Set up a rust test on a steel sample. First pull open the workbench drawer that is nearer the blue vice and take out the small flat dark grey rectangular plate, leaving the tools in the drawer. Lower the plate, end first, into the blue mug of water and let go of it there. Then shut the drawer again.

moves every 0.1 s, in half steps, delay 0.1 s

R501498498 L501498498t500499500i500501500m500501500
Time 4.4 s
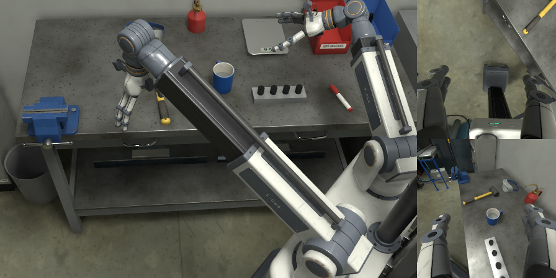C553 R574753553415550517519498598126t500425646i512574647m488574647e630730519 L471745461499600501564500577126t500575645i512426647m488426647e490695448

L501508502502506506500t500491500i500509500m500509500
L500526506502516516500t500488500i500512500m500512500
L501544510505524524500t500489500i500511500m500511500
L501558512506532529500t500492500i500511500m500511500
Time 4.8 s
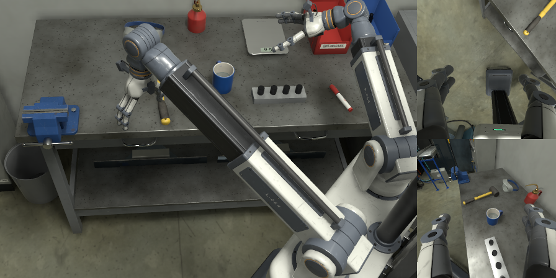C553 R574753553415550517519498598126t500425646i512574647m488574647e630730518 L471749462492600502569504572112t500565646i512436647m488436647e493698448

L502564514507536533500t500493500i500511500m500511500
L500566515506536536500t500494500i500511500m500511500
L499564513506534536500t500494500i500511500m500511500
L500564515508536535500t500494500i500511500m500511500
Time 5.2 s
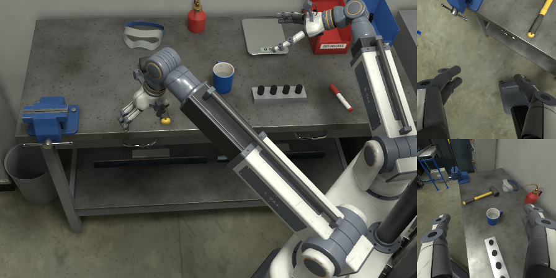C553 R574753553415550517519498598126t500425646i512574647m488574647e630730518 L470763466470595511583520553091t500557646i512448647m488448647e505712445

L499566513508536535500t500493500i500511500m500511500
L497566513508536535500t500492500i500511500m500511500
L498566515508536535500t500491500i500512500m500512500
L498566515508536535500t500491500i500512500m500512500
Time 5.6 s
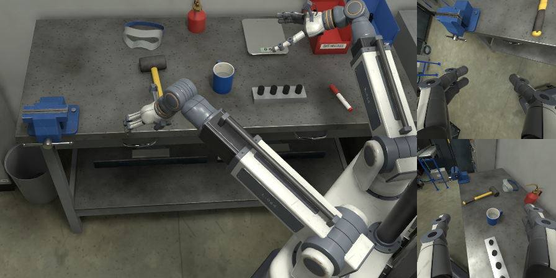C553 R574753553415550517519498598126t500425646i512574647m488574647e630730518 L469777470452584526586539532070t500549646i512461647m488461647e516730439

L500566515508536535500t500491500i500511500m500511500
L497568513508536535500t500491500i500506500m500506500
L497568513508536535500t500489500i500504500m500504500
L496570514507536533500t500488500
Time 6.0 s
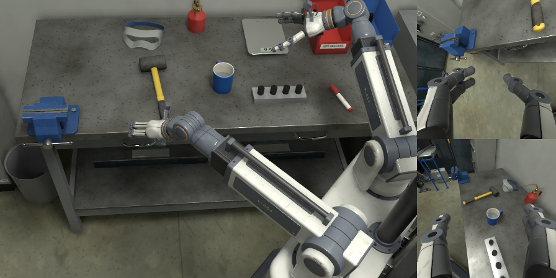C553 R574753553415550517519498598126t500425646i512574647m488574647e630730518 L468791474442568544579560512048t500538646i512472647m488472647e522748431

L496570516507536533500t500496499i500505499m500505499
L497568518507534533500t500490497i500509498m500509498
L496562516506530529500t500497500i500500499m500500499
L495554512505526526500i500497500m500497500
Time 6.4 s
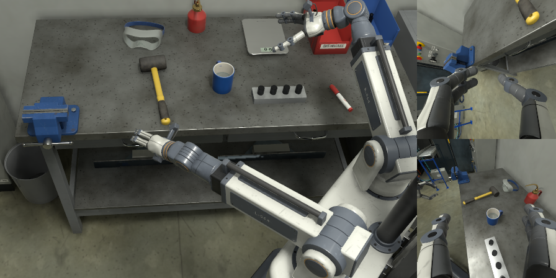C553 R574753553415550517519498598126t500425646i512574647m488574647e630730518 L467806478441551562564577498032t500527645i512478646m488478646e524768426

L495548512504524522500t500501501i500495501m500495501
L495548512504522522500
L496550514504524522500
L496552516505524524500
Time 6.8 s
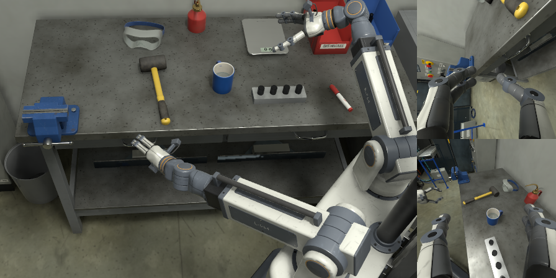C553 R574753553415550517519498598126t500425646i512574647m488574647e630730518 L466817481444540573550586490036t500527646i512474646m488474646e520782423

L495556518505524526500
L493572527506528529500
L491588534505530532500
L490596538504526530500
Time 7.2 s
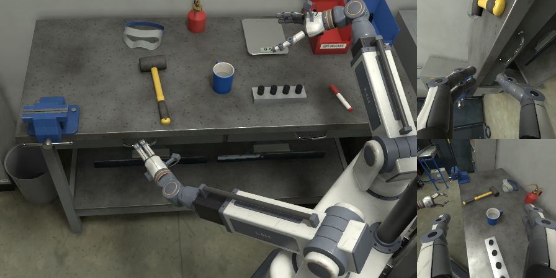C553 R574753553415550517519498598126t500425646i512574647m488574647e630730518 L465831486453527584530594486036t500527646i512474647m488474647e514800423

L491596542503522526500
L494594545502518520500
L494588543501514516500
L495570535501512512500
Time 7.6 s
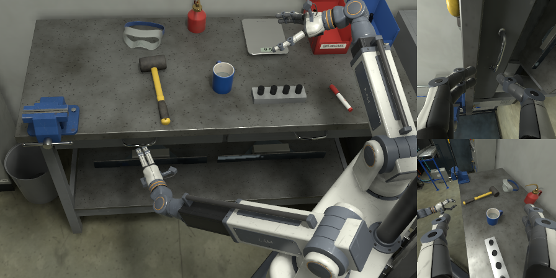C553 R574753553415550517519498598126t500425646i512574647m488574647e630730518 L464851496462518591511598485036t500527646i512474647m488474647e505824428

L496548524500508508500
L499524511
L501504504
L502496499500500500500
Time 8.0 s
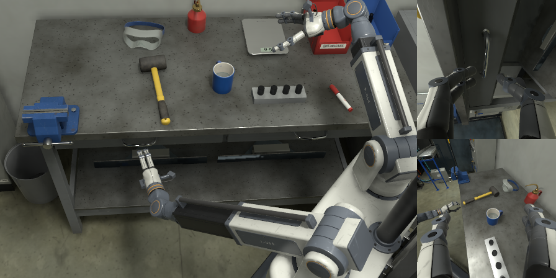C553 R574753553415550517519498598126t500425646i512574647m488574647e630730518 L463860500465516592506599485036t500527646i512474647m488474647e501836433

hold
L501498502t500495500i500505500m500505500
L499500517
L495502533t500495500i500505500m500505500
L494502543t500497499
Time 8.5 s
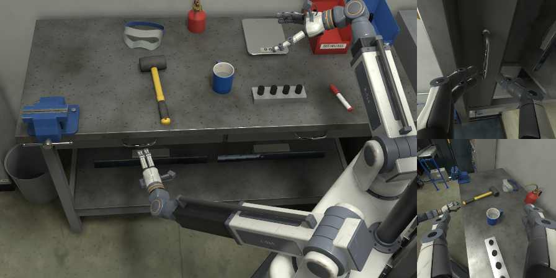C553 R574753553415550517519498598126t500425646i512574647m488574647e630730518 L463860502465516592506599485030t500524646i512477647m488477647e501836434

L492504544501500502500t500492497i500506498m500506498
L491504540t500497499i500502499m500502499
L489502534t500494499i500505499m500505499
L490502530t500501501i500500501m500500501
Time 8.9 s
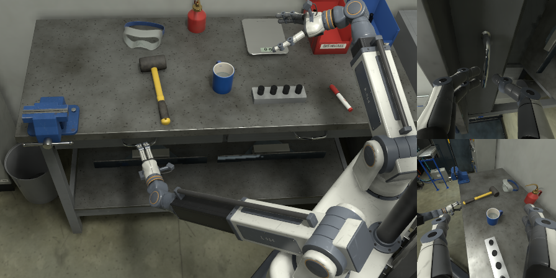C553 R574753553415550517519498598126t500425646i512574647m488574647e630730518 L461862511466515593505599485018t500518644i512482645m488482645e499838442

L493502525t500498500i500503500m500503500
L496500514t500504502i500497501m500497501
hold
Lt500502501i500499501m500499501
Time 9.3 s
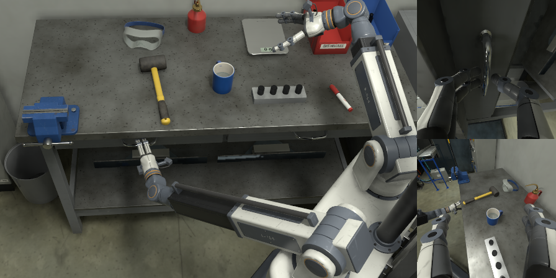C553 R574753553415550517519498598126t500425646i512574647m488574647e630730518 L459863516465515593505599485016t500517644i512483646m488483646e497839447

Lt500495500i500504500m500504500
Lt500495500
Lt500495500i500505500m500505500
Lt500495500i500505500m500505500
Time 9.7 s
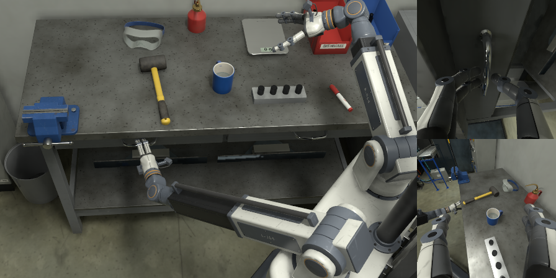C553 R574753553415550517519498598126t500425646i512574647m488574647e630730518 L459862516465515593505599485014t500516645i512484646m488484646e497839447

Lt500495500
Lt500495500i500505500m500501500
Lt500499500i500505500
Li500505500
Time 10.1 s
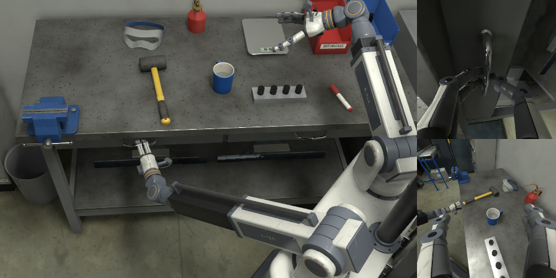C553 R574753553415550517519498598126t500425646i512574647m488574647e630730518 L459862516465515593505599485006t500511646i512489646m488487647e497839447

Lt500501500i500505500
Lt500492497i500504498m500506498
Lt500485493i500508495m500511495
Lt500483492i500510495m500513495
Lt500482491i500512494m500515494
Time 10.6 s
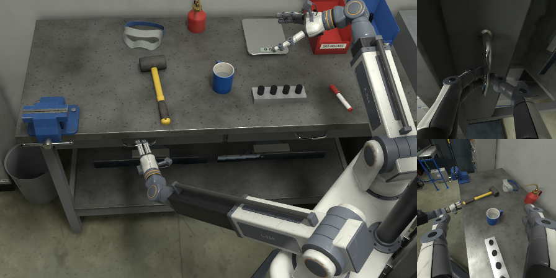C553 R574753553415550517519498598126t500425646i512574647m488574647e630730518 L459863516465515593505599485002t500509645i512493646m488488646e497839447

R501496498 L503496487t500480489i500514493m500516493
L504496472t500478487i500516492m500518492
L507496450498500499500t500477486i500517491m500519491
L508496431496500499500
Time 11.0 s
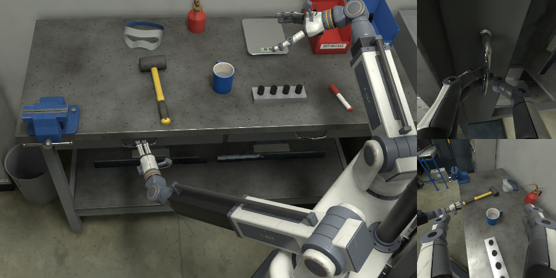C553 R573754553415550517519498598126t500425646i512574647m488574647e630730519 L459863515466515593505599485000t500508645i512493646m488488646e497839446

R503496495 L509494414494500500500
L511494406493500498500t500478487i500516492
L511494399493500498500
L512494395494500500500
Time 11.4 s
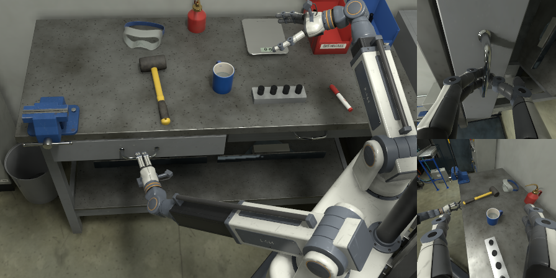C553 R574753553415550517519498598126t500425646i512574647m488574647e630730518 L460863500466520592505598481000t500507644i512495645m488489646e499836433

L512494395494500500500
L512494395491500498500
L512494397491500498500
L512494397494500500500
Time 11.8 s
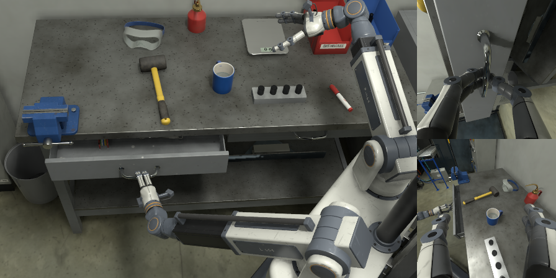C553 R574753553415550517519498598126t500425646i512574647m488574647e630730519 L462863479466525591506597476000t500507644i512495645m488489646e502832415

L512494397494500500500
L512494397491500498500
L512494397491500498500
L513494399494500500500
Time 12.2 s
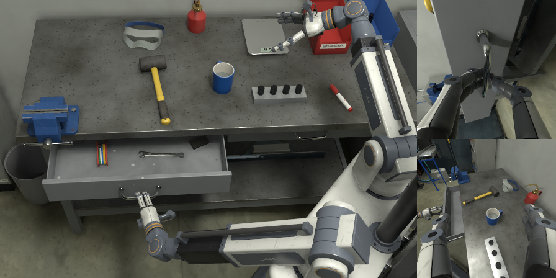C553 R573753553415550517519498598126t500425646i512574647m488574647e630730519 L464863458466530589506595471000t500507644i512496645m488489645e504829398

L511494401494500500500
L511494406491500498500
L510494418
L510494431496500499500
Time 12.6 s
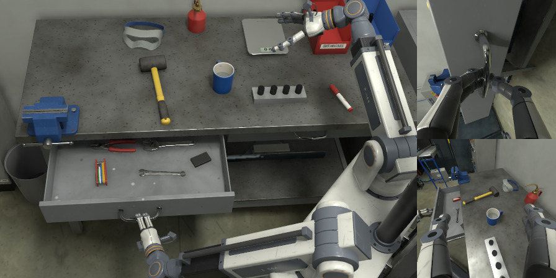C553 R573753553415550517519498598126t500425646i512574647m488574647e630730519 L466863438466535587507594465000t500507644i512496645m488490645e506826382

L508494446496502499500
L505494459
L506494476498500501500
L503494489
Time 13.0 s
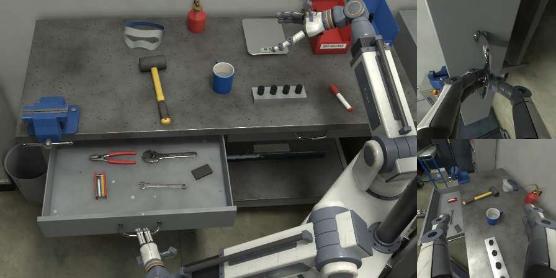C553 R573753553415550517519498598126t500425646i512574647m488574647e630730519 L467863426467537587507593463000t500507644i512497644m488491645e507824373

hold
hold
L502496499
hold
hold
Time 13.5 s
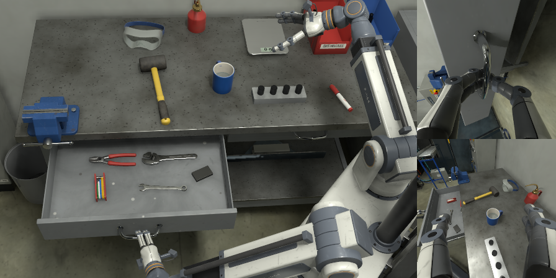C553 R573753553415550517519498598126t500425646i512574647m488574647e630730519 L467863425466538586507592462000t500506644i512498644m488491645e507824372

hold
Lt500483491i500510495m500513495
Lt500494497i500504498m500505498
Lt500501500i500499500m500499500
Lt500502500i500498500m500498500
L501496498t500503500i500497500m500496500
Lt500503500i500496500m500496500
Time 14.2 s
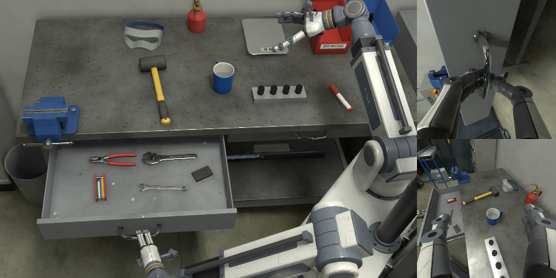C553 R574753553415550517519498598126t500425646i512574647m488574647e630730519 L467863425467538586507592462000t500509644i512496644m488490646e507824372

Lt500508500i500488501m500492500
Lt500509501i500488502m500494501
Lt500507501m500497501
Lt500503501m500499501
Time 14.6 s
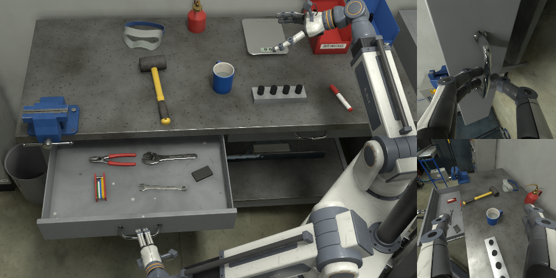C553 R574753553415550517519498598126t500425646i512574647m488574647e630730519 L467863425466538586507592462015t500517645i512486646m488483646e508824372

Rt500503500i500498500m500498500 L501498498t500504500i500495500m500497500
Rt500504501i500497501m500497501 L508488483t500512500i500487500m500488500
Rt500502500i500498500m500498500 L515478465t500517500i500482500m500483500
Rt500503501i500498501m500498501 L522472452498500499500
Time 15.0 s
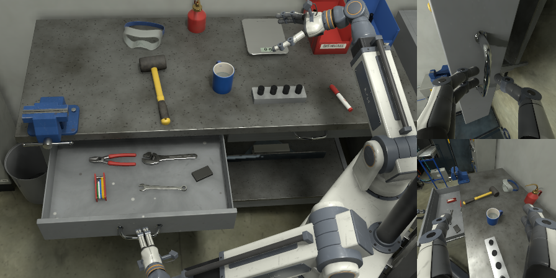C553 R574753553415550517519498598126t500428646i512572647m488572647e630730519 L468862422466538586507592462031t500525645i512477646m488477646e508823371

Rt500510503i500492502m500492502 L524470452496500493500
Rt500503499i500497499m500497499 L524460468486502481500
Rt500501499i500498499m500498499 L524448489474504468500
Rt500499498i500500498m500500498 L525444507464502460500
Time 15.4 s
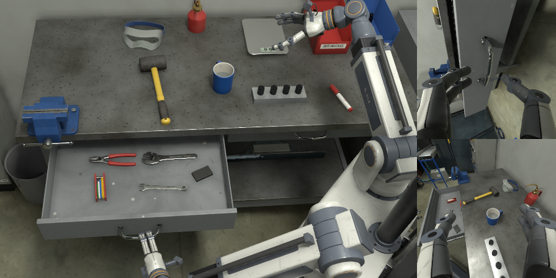C553 R574753553415550517519498598115t500434647i512566648m488566648e630730519 L473855414471547583515588456053t500536645i512465646m488466647e512815365

Rt500501499i500497499m500497499 L526444520459500458500
Rt500503500i500496500m500496500 L531448537454498463500
Rt500504500i500495500m500495500 L534450555450496469500
Ri500495500m500495500 L539454570445494476500
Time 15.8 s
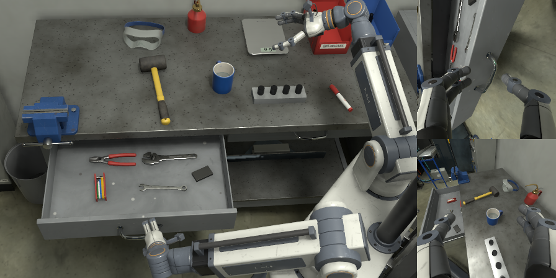C553 R574753553415550517519498598112t500435646i512563647m488563647e630730519 L480844419487576564537563432054t500536645i512465646m488465646e510791376

Rt500506500i500495500m500495500 L539458580443494483500
Rt500507500i500495500m500495500 L542464590444494487500
Rt500505500i500495500m500495500 L544470596447494488500
Rt500506500i500495500m500495500 L545480600454494490500
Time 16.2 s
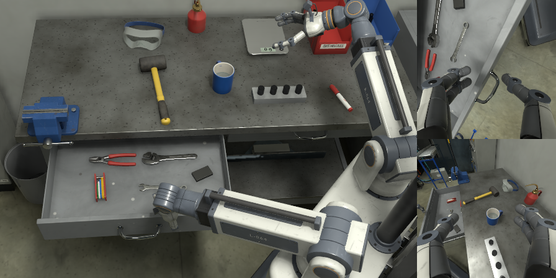C553 R574753553415550517519498598099t500442646i512558647m488558647e630730519 L489837436496596528546527415054t500536645i512465646m488465646e513774405

Rt500503500i500495500m500495500 L545488600463496494500
Rt500506499i500495500m500495500 L544500596474496495500
Rt500504499i500495500m500495500 L543508592484498496500
Ri500495500m500495500 L542518588493498496500
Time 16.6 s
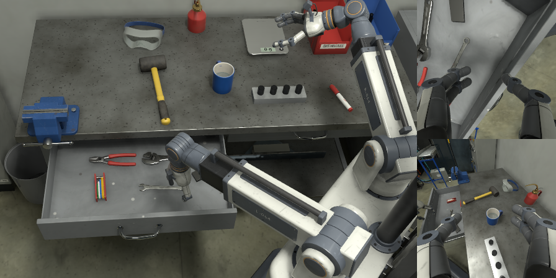C553 R574753553415550517519498598087t500447646i512552647m488552647e630730519 L498836457499600503549503413054t500536645i512465646m488465646e517770435

Rt500504500i500495500m500495500 L541522586498498499500
Rt500502500i500495500m500495500 L539524587
Rt500505500i500495500m500495500 L539524587500500500500
Rt500502500i500495500m500495500 L539524587
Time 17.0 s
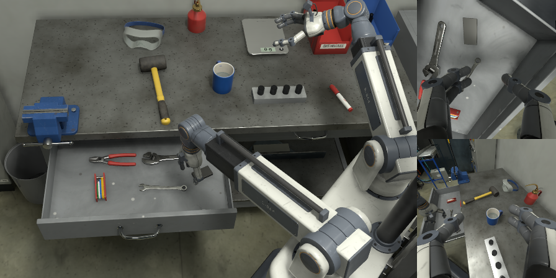C553 R574753553415550517519498598078t500451645i512546647m488546647e630730519 L507841475500600500550500413054t500536645i512465646m488465646e522775454

Rt500506500i500495500m500495500 L539524585500500500500
Rt500508500i500495500m500495500 L533520572
Rt500503500i500496500m500496500 L525514553
Rt500504500i500497500m500497500 L514506527
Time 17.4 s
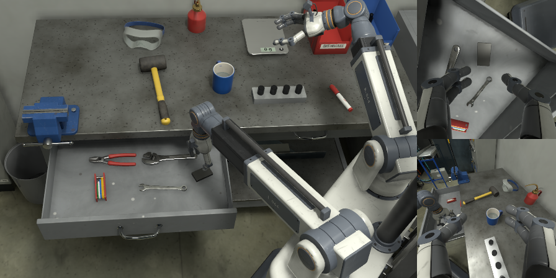C553 R574753553415550517519498598066t500458645i512541647m488541647e630730519 L514846492500600499550499413054t500536645i512465646m488465646e527779470

Rt500505500i500496500m500496500 L505500509
Rt500502500i500499500m500499500
Rt500504500i500497500m500497500
Rt500499500i500501500m500501500
hold
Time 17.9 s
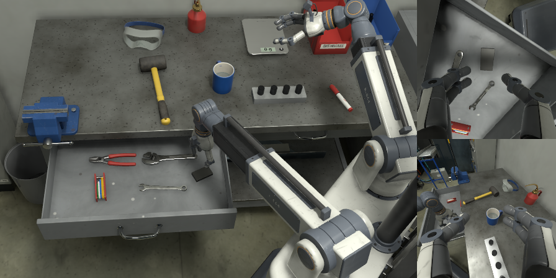C553 R574753553415550517519498598058t500462645i512537647m488537647e630730519 L515846494500600500550500413054t500536645i512465646m488465646e528780473

R501496496i500501500m500501500
R501494496 L501496496
hold
hold
hold
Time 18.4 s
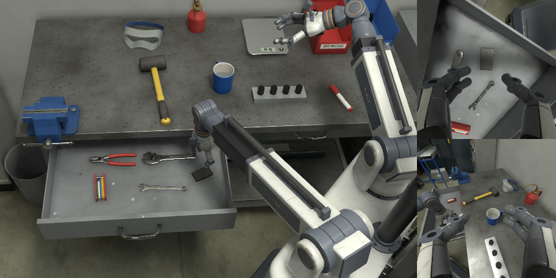C553 R574753553415550517519498598060t500461645i512538647m488538647e630730518 L515846494500600500550500413054t500536645i512465646m488465646e528780473

L501522498
L503548495
L502566493500502500500
L502570493
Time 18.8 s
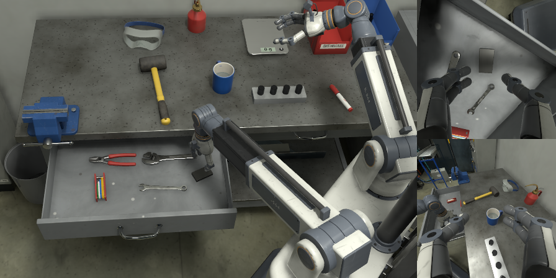C553 R574753553415550517519498598060t500461645i512538647m488538647e630730518 L516853494500600500550500413054t500536645i512465646m488465646e528784473

L501566496
L501556498
L501542498
L501530498t500496500i500504500m500504500
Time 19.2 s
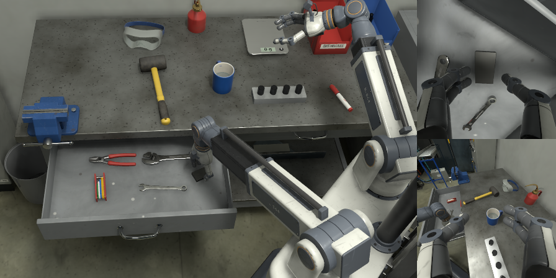C553 R574753553415550517519498598060t500461645i512538647m488538647e630730518 L516866493500600500549500413054t500536645i512465646m488465646e528796473

L499524498t500495500m500505500
L499520498t500495500i500505500m500505500
L501512498t500495500i500505500m500505500
Lt500495500i500504500m500504500
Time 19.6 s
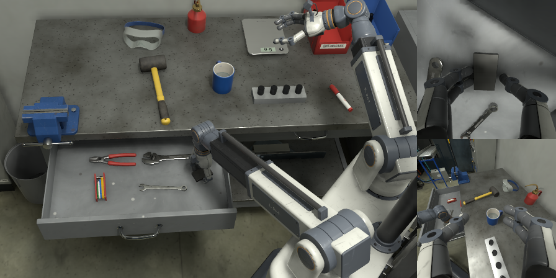C553 R574753553415550517519498598060t500461645i512538647m488538647e630730518 L515871493500600500549500413045t500531645i512469646m488470646e528801473

Lt500495500i500504500
Lt500495500i500499500
L501506498t500495500i500499500m500505500
Lt500495500
Lt500495500m500500501
Lt500495499
Lt500494499
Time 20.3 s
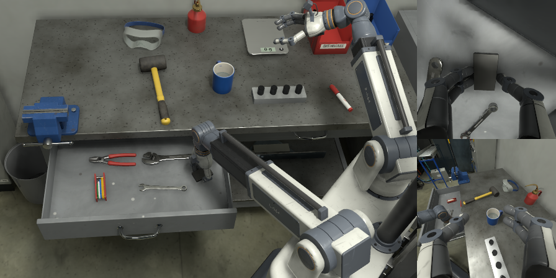C553 R574753553415550517519498598060t500461645i512538647m488538647e630730518 L516871493500600500549500413038t500525646i512469646m488470646e528801473

Li500503500m500504500
Lt500486495i500511498m500512497
Lt500477491i500518496m500520495
Lt500475489i500519495m500522494
Li500520495
hold
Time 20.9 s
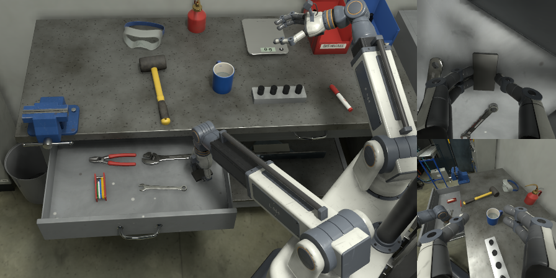C553 R574753553415550517519498598060t500461645i512538647m488538647e630730518 L516871493500600501549501413034t500522645i512471646m488471646e528801473

hold
R490506493491502498500t500508500i500492500m500492500 L501490498
R478514488480504495500t500512500i500488500m500488500 L501474498
R466520483471504494500t500503500i500498500m500498500 L500454500
R460526478465506493500t500511498i500492499m500492499 L501438502
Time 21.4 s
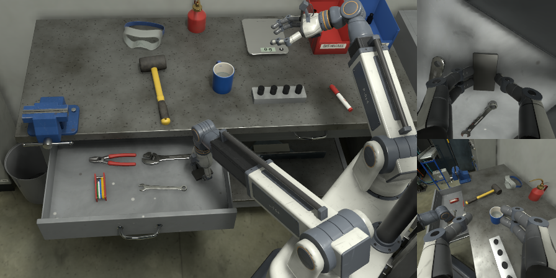C553 R571755551416553514520507598045t500469645i512531647m488531647e628730519 L516868493500600500549500413034t500522645i512471646m488471646e528800473

R457530475462506492500t500502500i500499500m500499500 L500422508505496495500
R457530475460506491500t500511498i500491498m500491498 L502412516511490488500
R456530475460506491500t500500501i500498500m500498500 L505402524516484483500
R456530475460506492500t500506499i500495499m500495499 L507396531521482479500
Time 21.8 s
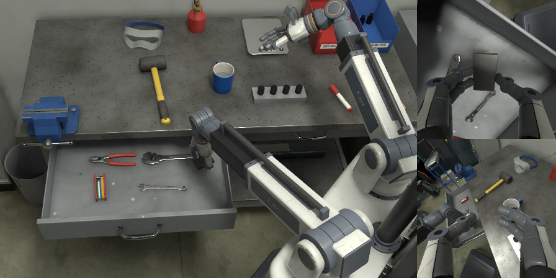C553 R561762547420559501526532591034t500475644i512526646m488526646e619732522 L516852496505600505553502416034t500522645i512471646m488471646e527787472

R458530477460508492500t500497501i500501501m500501501 L507394538523482477500
R458530477460508492500 L505394540522482475500
R457532475460506491500 L505394546520482476500
R456532475462506492500 L505396548520484476500
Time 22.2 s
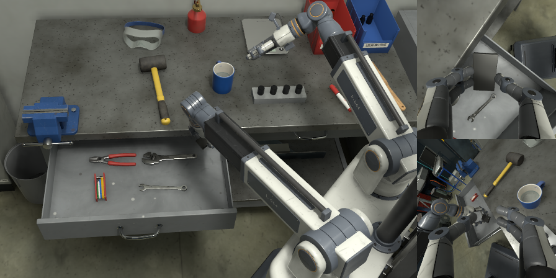C553 R552769542423562488532556576034t500474645i512526646m488526646e610736525 L518830504520595522565504424034t500522645i512471646m488471646e521771471

R458530477465506493500 L506398550522486475500
R461528480469504494500 L505400548521486473500
R461528480474504495500 L505402548520488474500
R462528482477504494500 L505406546518488476500
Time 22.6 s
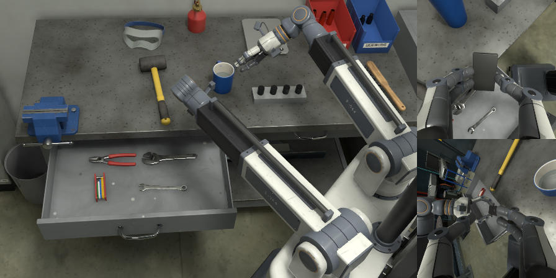C553 R543776537425561475538571559035t500473645i512526646m488526646e600741529 L519809516534586538573501432034t500522645i512471646m488471646e515758472

R466524483482504497500 L505424538515490481500
R473518487489502497500 L505446526513492486500
R487510491 L503470512
R496502495498500501500
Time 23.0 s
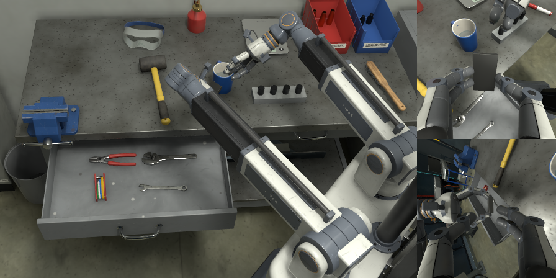C553 R536782534426560469541576550035t500473645i512526646m488526646e594746531 L520796523541577548577498437034t500522645i512471646m488471646e511750474

L501496498
hold
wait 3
L503496497
hold
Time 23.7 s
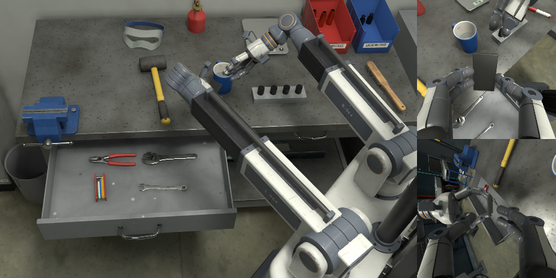C553 R536782534426559469541577549035t500473645i512526646m488526646e593747531 L520795523541577549577498437034t500522645i512471646m488471646e511750474

hold
hold
R489512497498500501500t500501500i500499500m500499500
R474526497496500501500t500506499i500495499m500495499
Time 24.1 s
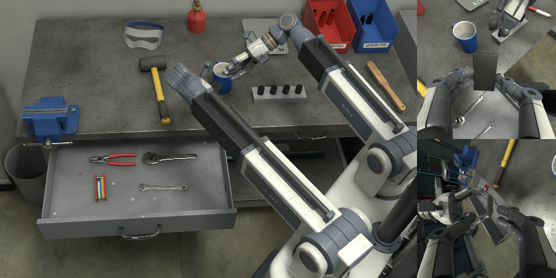C553 R536782534426559469541577549035t500473645i512526646m488526646e593747531 L521795523541577549577499437034t500522645i512471646m488471646e511750474

R467532493495500504500t500504500i500495500m500495500
R466530491t500505499i500496499m500496499
R470524488t500512496i500490497m500490497
R476518488t500502500i500498500m500498500
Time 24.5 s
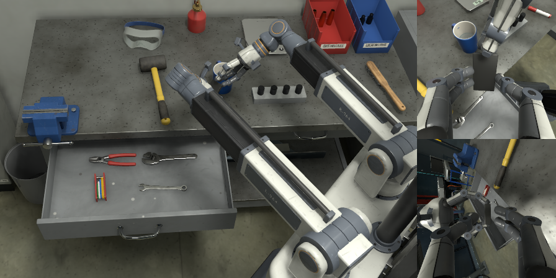C553 R528789533425557467540579547026t500478645i512521646m488521646e588753531 L521795523541577549577499437034t500522645i512471646m488471646e511750474

R487510489t500506498i500495499m500495499
R496502495t500494503i500504502m500504502
hold
Rt500499502i500499501m500499501 Lt500477491i500520494
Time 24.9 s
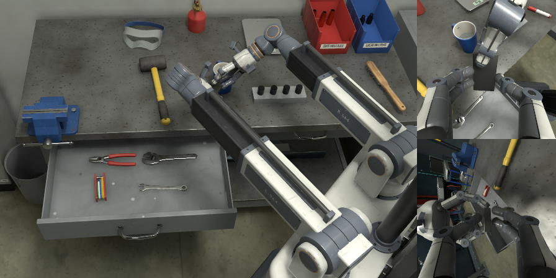C553 R526791532425557467540579547019t500482644i512518646m488518646e585756530 L521795523541577549577499437034t500522645i512471646m488471646e511750474

Rt500504501i500496501m500496501
Rt500505500
Rt500505500i500495500m500495500
Rt500505500i500494500m500494500
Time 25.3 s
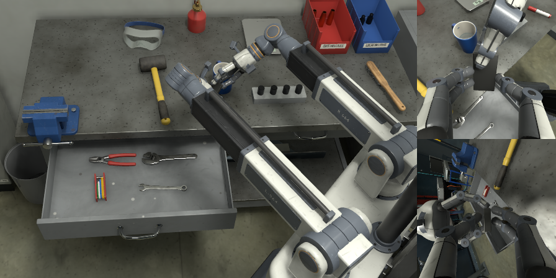C553 R526791532425557467540579547015t500484646i512516647m488516647e585756530 L521795523541577549577498437034t500522645i512471646m488471646e511750474

Rt500505500i500494500m500494500
Rt500505500i500499500m500499500
Rt500505498i500495498m500496498 L502496499
Rt500514492i500488494m500488494
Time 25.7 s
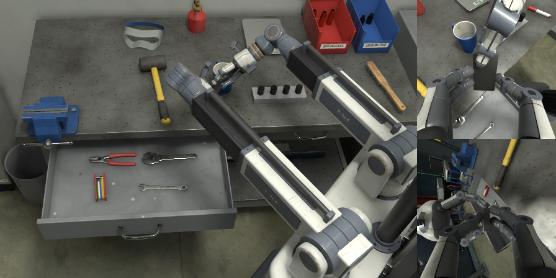C553 R526791532425557467540579547009t500487646i512514648m488513648e585756530 L521795523541577549577499437034t500522645i512471646m488471646e511750474

Rt500522488i500480491m500480491
Rt500523486i500480490m500480490
Ri500480491m500480491
Rt500523487
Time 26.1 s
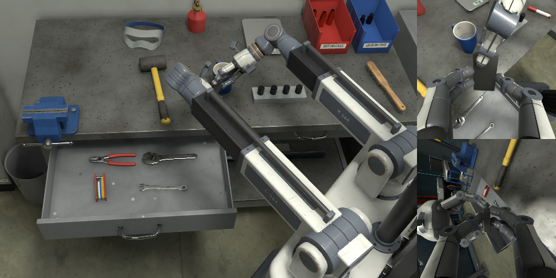C553 R526791532425557467540579547006t500489645i512512646m488512646e585756530 L521795524541577549577499437034t500523645i512472646m488472646e511749474

Rt500522488
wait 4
R503494497
hold
hold
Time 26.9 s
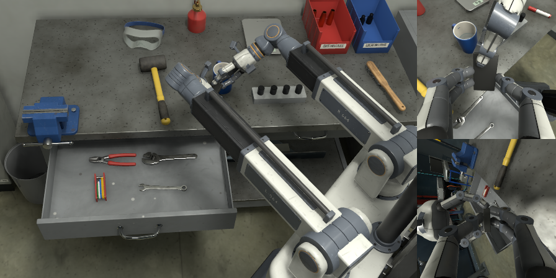C553 R526791532425557468540579547006t500489645i512512646m488512646e585756530 L521795524541577549577499437034t500523645i512472646m488472646e511749474

R501496498
hold
L501498498t500488496i500510498m500511498
Lt500501500i500501500m500501500
L501498498t500501500i500499500m500499500
Lt500502500i500497500m500497500
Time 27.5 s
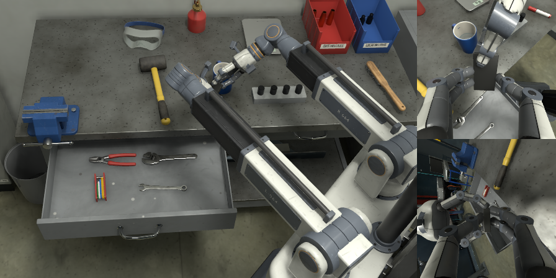C553 R526791532425558468540579547006t500489645i512512646m488512646e585756530 L521795523541577549577499437035t500524645i512471646m488471646e511749474

Lt500503500i500496500m500496500
Lt500508500i500495500m500495500
Lt500508500
Lt500505500i500500501m500499500
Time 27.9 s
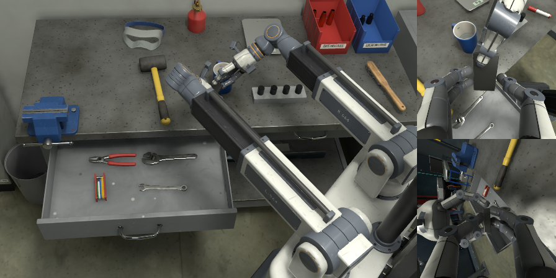C553 R526791532425557467540579547006t500489645i512512646m488512646e585756530 L521795523541577549577499437044t500528646i512468646m488468646e511750474

Li500501500m500501500
hold
L496488493t500504500i500498500m500498500
L488472480
R507488504503502497500 L481466462502498499500t500503500
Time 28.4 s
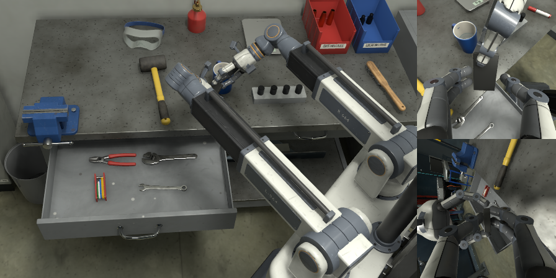C553 R526791532425557467540579547006t500489645i512512646m488512646e585756530 L520795523541577549577499437050t500534646i512467646m488466646e511749474

R516478518511504488500 L477474442502494499500
R519474532520504482500 L476492422501488498500
R516478543525506476500 L476510401503484497500
R512488551526506474500 L479526388503484497500t500492500i500509500m500508500
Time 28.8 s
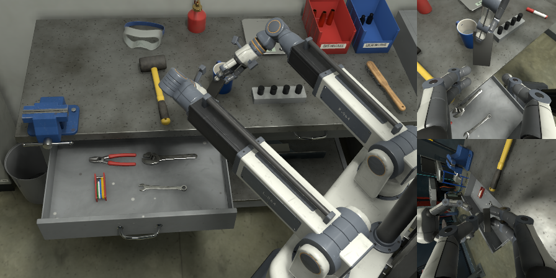C553 R528789536429565474546572552006t500489645i512512646m488512646e585750530 L515790512539576551580499440055t500536646i512465647m488464646e508746462

R508494552528508473500 L479538383504486499500t500488500i500512500m500512500
R506498552528508473500 L482544385502490499500t500488500i500512500m500512500
R506500552528506473500 L484548386500492500500t500488500i500512500m500512500
R507500554530506473500 L485550388498494501500t500489500i500511500m500512500
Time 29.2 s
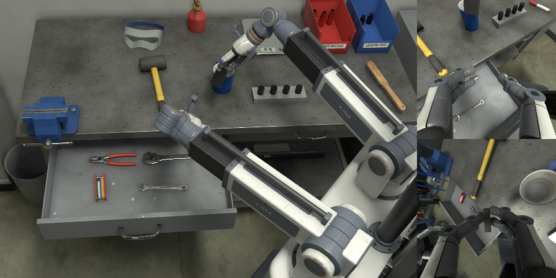C553 R531788547442581491561550561006t500489645i512512646m488512646e580741532 L510798489535574557586499449035t500527646i512475647m488474646e509753438

R505500553530506473500 L485554390498494501500t500496499i500503499m500502500
R504500551528508473500 L485554390t500488496i500509497m500508498
R506500552528508475500 L485554390500496500500t500498500i500502500m500501500
R505500548528506475500 L485556390498496501500t500491497i500507498m500508498
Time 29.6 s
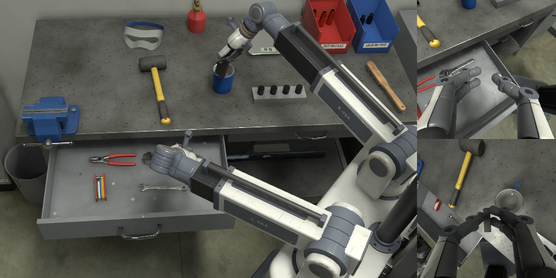C553 R532790560460591511572524566006t500489645i512512646m488512646e572737533 L507810466532574559588499453017t500517645i512484646m488482646e509763418

R506498542525506478500 L488556391499496502500t500502502i500500501m500501501
R504498528517504485500 L487554394499496502500t500497499i500502499m500503499
R503498512 L487552396498496501500t500492497i500506498m500506498
R502496501 L489546410t500503501i500499501m500499501
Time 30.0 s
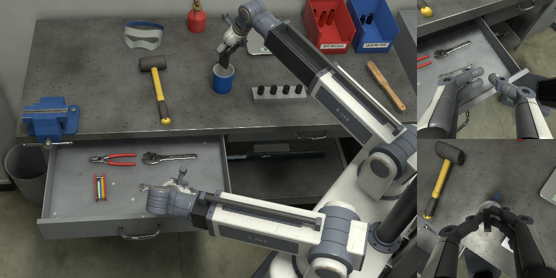C553 R533790569475593527576502565006t500489645i512512646m488512646e565737533 L503822443530574560590500456008t500512644i512487645m488487646e509772399

R501494498502500499500 L494534433498498501500i500497502
L497518459
R501496498 L499506482
L501500496
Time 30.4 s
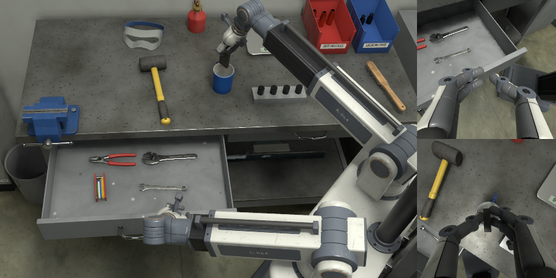C553 R533790569476593528576500565006t500489645i512512646m488512646e564737533 L501830428529574560590500457010t500514645i512487646m488486646e508778387

hold
hold
hold
hold
R502498499 L500496500
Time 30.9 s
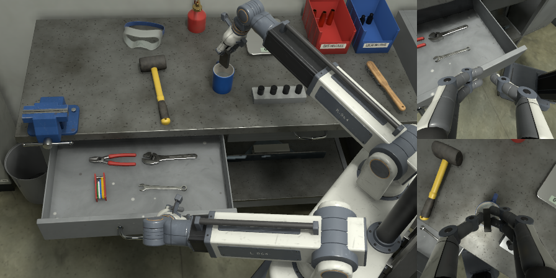C553 R533790569476593528576500565006t500489645i512512646m488512646e564737533 L501830428529575560590499457012t500515645i512486647m488486647e507778387

hold
hold
hold
R504514501 L505518495
R504536501 L505540488501498502500
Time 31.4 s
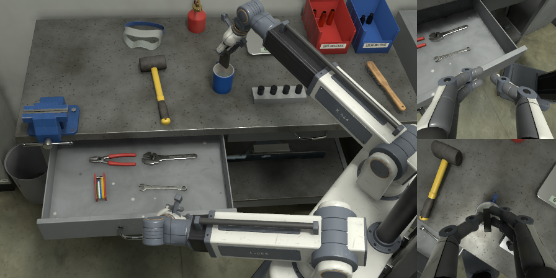C553 R533791570476593528576500565006t500489645i512512646m488512646e564737533 L501830428529575560590499457012t500515645i512486647m488486647e507778387

R504550501 L508566483
R504550499 L509582479499496504500
R504544499 L507588481
R501536498 L504586486499494502500
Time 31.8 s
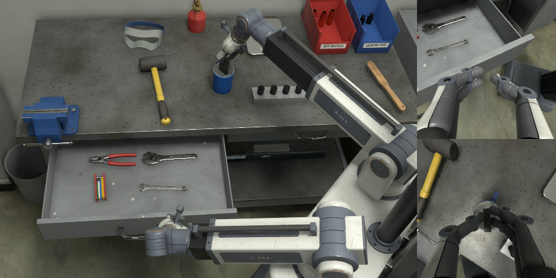C553 R534800570476593528576500565006t500489645i512512646m488512646e565746533 L502843425527575560591501459012t500515645i512486647m488486647e509788385

R501528498 L501582496500492500500
R501522498 L499576504501490498500
R502520499 L498562507501490498500
R502518499t500521489i500480490m500479490 L498544507499492498500
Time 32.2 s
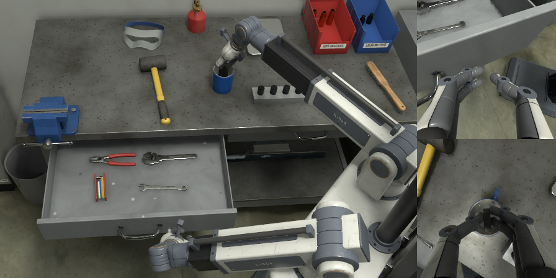C553 R534808570475593528576500565006t500489645i512512646m488512646e565752533 L502861424524575562593501463012t500515645i512486647m488486647e509803383

R502508499 L499522504
R503500497
hold
L501496498
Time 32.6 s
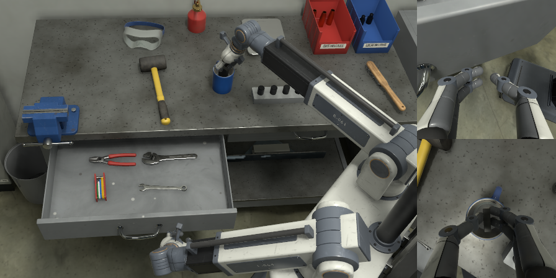C553 R534811570476593528576500565006t500489645i512512646m488512646e565754533 L501868425522575563594500467012t500515645i512486647m488486647e509809384

hold
hold
R500496500t500511495i500490496m500489496
Rt500501500i500499500m500499500
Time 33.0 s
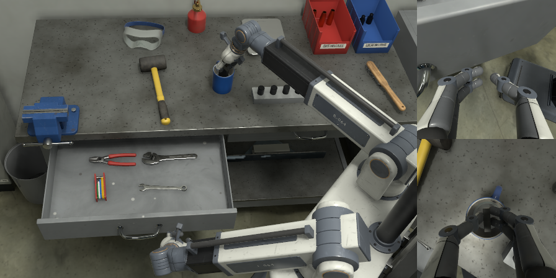C553 R534811570476593528576500565006t500489645i512512646m488512646e565754533 L501867425522575563594500467012t500515645i512486647m488486647e509808384

Rt500499500i500501500m500501500
Rt500498500i500503500m500503500
Rt500497499i500504499m500504499
Rt500496500
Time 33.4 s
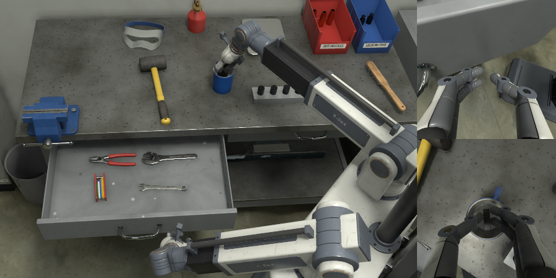C553 R534811570476593528576500565010t500487645i512513647m488514647e565754533 L501867425522575563594500467012t500515645i512486647m488486647e509808384

Ri500503500
Rt500497500
Rt500498500
hold
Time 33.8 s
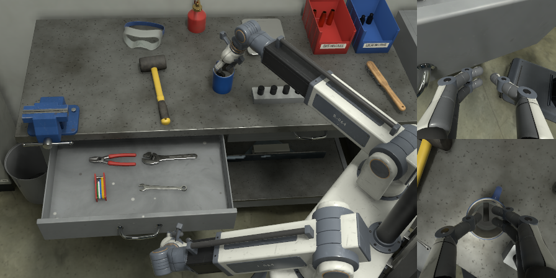C553 R534811570476593528576500565017t500483645i512517646m488517646e565754533 L501867425522575563594500467012t500515645i512486647m488486647e509808384

R502488499
R502470499
R503454497t500491500i500509500m500509500
R508446492503502503500t500484500i500516500m500516500
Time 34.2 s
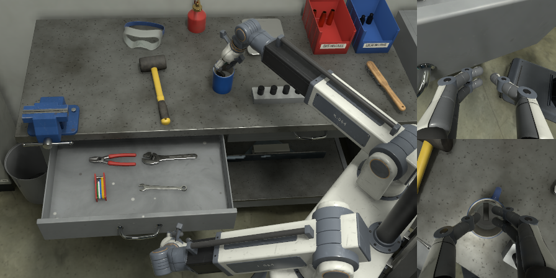C553 R534808570476593528576500565018t500482645i512517646m488517646e565752533 L501867425522575563594500467012t500515645i512486647m488486647e509808384

R515442481508502506500
R525436470513500509500
R533430464516500512500t500497500m500504500
R536430459516500514500
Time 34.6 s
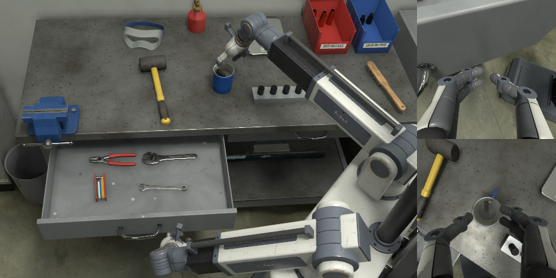C553 R536796567472590533577500564048t500467645i512532646m488532646e569744527 L501867425522575563594500467012t500515645i512486647m488486647e509808384

R533438464515500515500
R525452472512500511500
R516470483508500506500
R506484492
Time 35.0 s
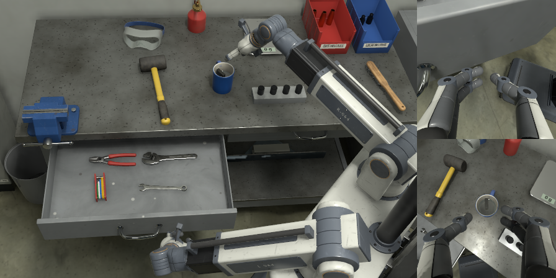C553 R543784559464583543577500564050t500466645i512533646m488533646e580738514 L501867425522575563594500467012t500515645i512486647m488486647e509808384

hold
hold
hold
L499496513502498501500
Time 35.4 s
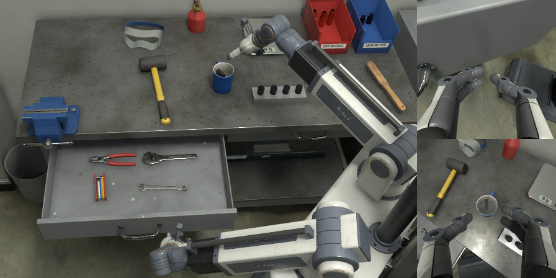C553 R543782559463582544577500564050t500466645i512533646m488533646e581737513 L501867425522575563594500467012t500515645i512486647m488486647e509808384

L499496527
L498498536500496500500
L496498538500494500500
L497498549500492500500
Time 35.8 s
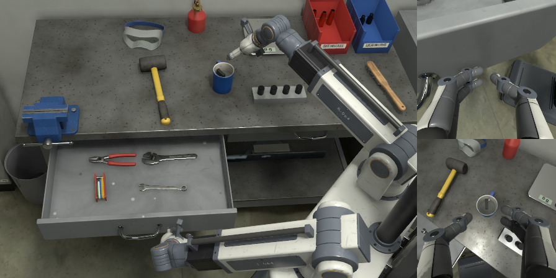C553 R543782559463582544577500564050t500466645i512533646m488533646e581737513 L501867430521574564595500468012t500515645i512486647m488486647e509808387

L498496565502490499500
L495496585502486499500i500496502
L492496598504482501500i500495502
L491498608511480501500
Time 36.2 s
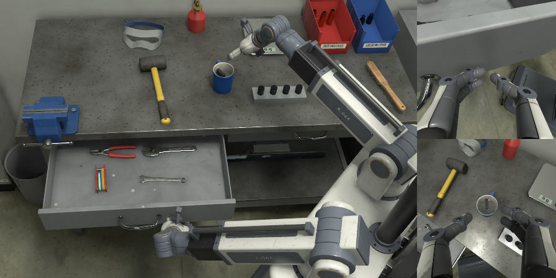C553 R543782558464582544577500564050t500466645i512533646m488533646e581737513 L500867442516574565597500476010t500515645i512490645m488486647e510809396

L489498615518480499500i500493503
L489498615520480498500i500491503
L489498615520478498500i500490503
L491500615523478500500i500490503
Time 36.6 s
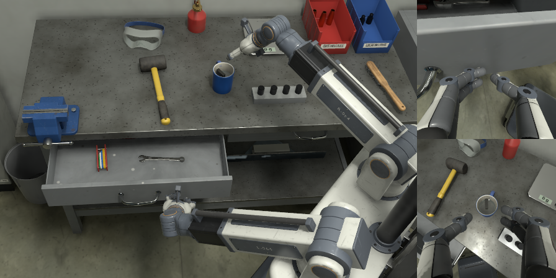C553 R543782559464582544577500564050t500466645i512533646m488533646e581737513 L497867466507567574599501489010t500515645i512490645m488486647e512813411

L489500615523478500500i500490503
L489500615521478502500i500490503
R502498499 L490498611519478503500i500491503
L492498602518480503500i500491503
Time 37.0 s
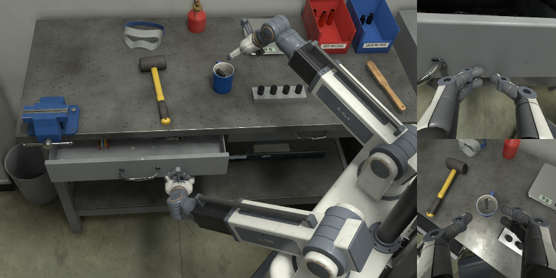C553 R543782559464582544577500564050t500466645i512533646m488533646e581737513 L495867490496555584600500505012t500515645i512487646m488486647e515820427

L492498590517484501500
L494500574515486502500i500495502
L494500560511488501500i500497501
L497498547507492502500i500499501
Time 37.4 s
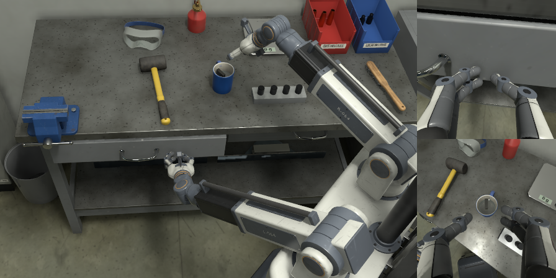C553 R543782559463582544577500564050t500466645i512533646m488533646e581737513 L493867510484544588598500517015t500515645i512481648m488486647e518826442

L498496538504494501500i500500501
L497496534502494501500i500501500
L497496534502494501500i500502500
L499496534502494501500i500502500
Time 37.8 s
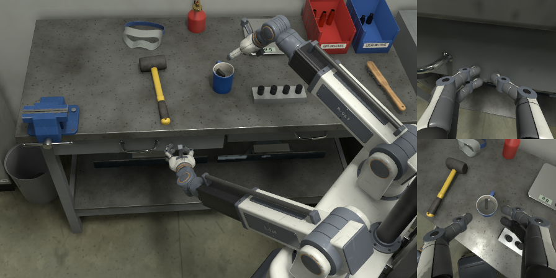C553 R543782559463582544577500564050t500466645i512533646m488533646e581737513 L492867518479541589597500523014t500515645i512482648m488486647e520828449

L500496529i500502499
L501496516500498500500i500503499
hold
hold
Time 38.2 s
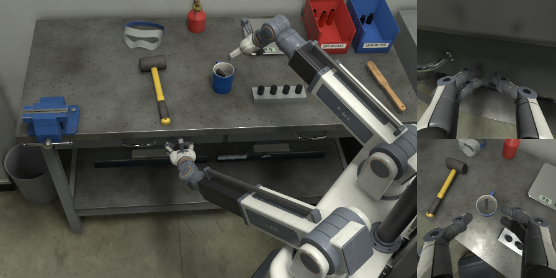C553 R543782559463582544577500564050t500466645i512533646m488533646e581737513 L492867524476540588597500526013t500515645i512484647m488486647e520828454

hold
hold
hold
L499498496
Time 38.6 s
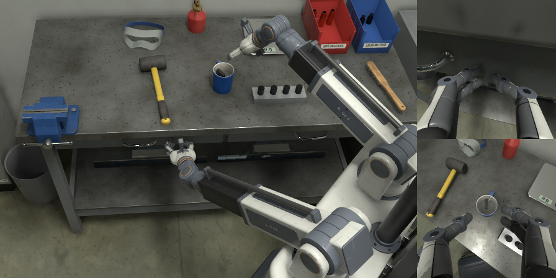C553 R543782559463582544577500564050t500466645i512533646m488533646e581737513 L492867524476541588596500526012t500515645i512485647m488486647e521828454

hold
hold
hold
L503490482t500509500i500492499m500491500
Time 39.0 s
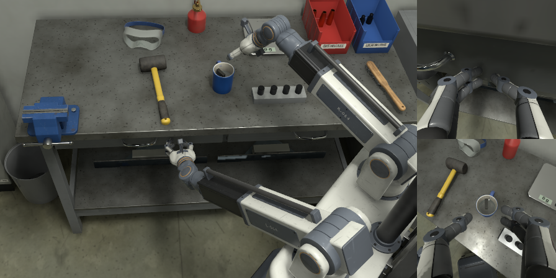C553 R543782559463582544577500564050t500466645i512533646m488533646e581737513 L492867524476541588596500526012t500515645i512485647m488486647e520828454

L504484463t500517500i500484499m500483500
L508476440t500517500i500483500m500482500
L508472427m500488500
L509470421
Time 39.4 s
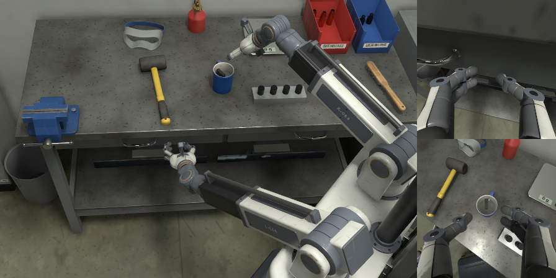C553 R543782559463582544577500564050t500466645i512533646m488533646e581737513 L492865517476541588596500526039t500529645i512473647m488473647e521826448

L509470423t500502500i500497500
L507476438
L504484457
L503492481
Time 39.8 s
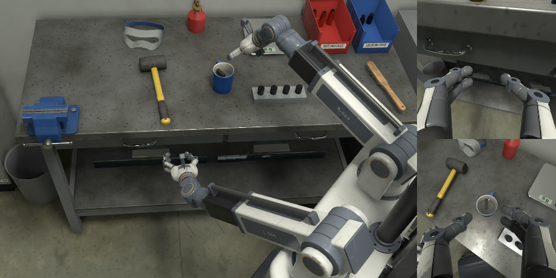C553 R543782559463582544577500564050t500466645i512533646m488533646e581737513 L494859501476541588596500526049t500534645i512467647m488467647e524820434

L502496493
hold
hold
hold
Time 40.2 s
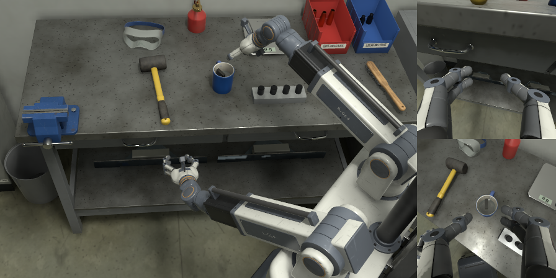C553 R543782559463582544577500564050t500466645i512533646m488533646e581737513 L494858499476541588596500526050t500534645i512467647m488467647e524819431

hold
hold
hold
hold
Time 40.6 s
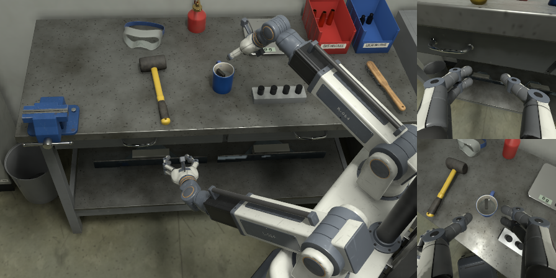C553 R543782559463582544577500564050t500466645i512533646m488533646e581737513 L494858499476541588596500526050t500534645i512467647m488467647e524819431

hold
hold
hold
hold
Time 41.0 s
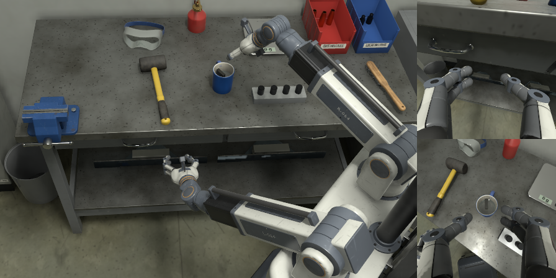C553 R543782559463582544577500564050t500466645i512533646m488533646e581737513 L494858499476541588596500526050t500534645i512467647m488467647e524819431

hold
hold
hold
hold
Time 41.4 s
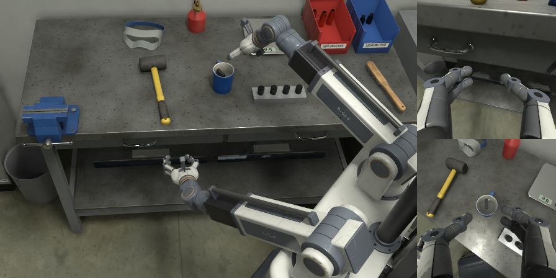C553 R543782559463582544577500564050t500466645i512533646m488533646e581737513 L494858499476541588596500526050t500534645i512467647m488467647e524819431

hold
hold
hold
hold
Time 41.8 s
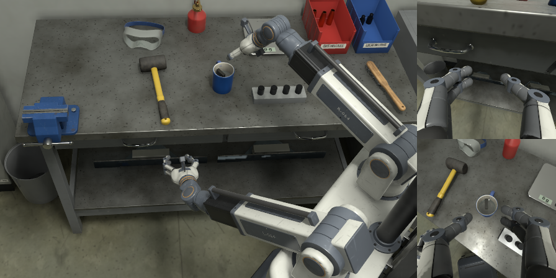C553 R543782559463582544577500564050t500466645i512533646m488533646e581737513 L494858499476541588596500526050t500534645i512467647m488467647e524819431

done
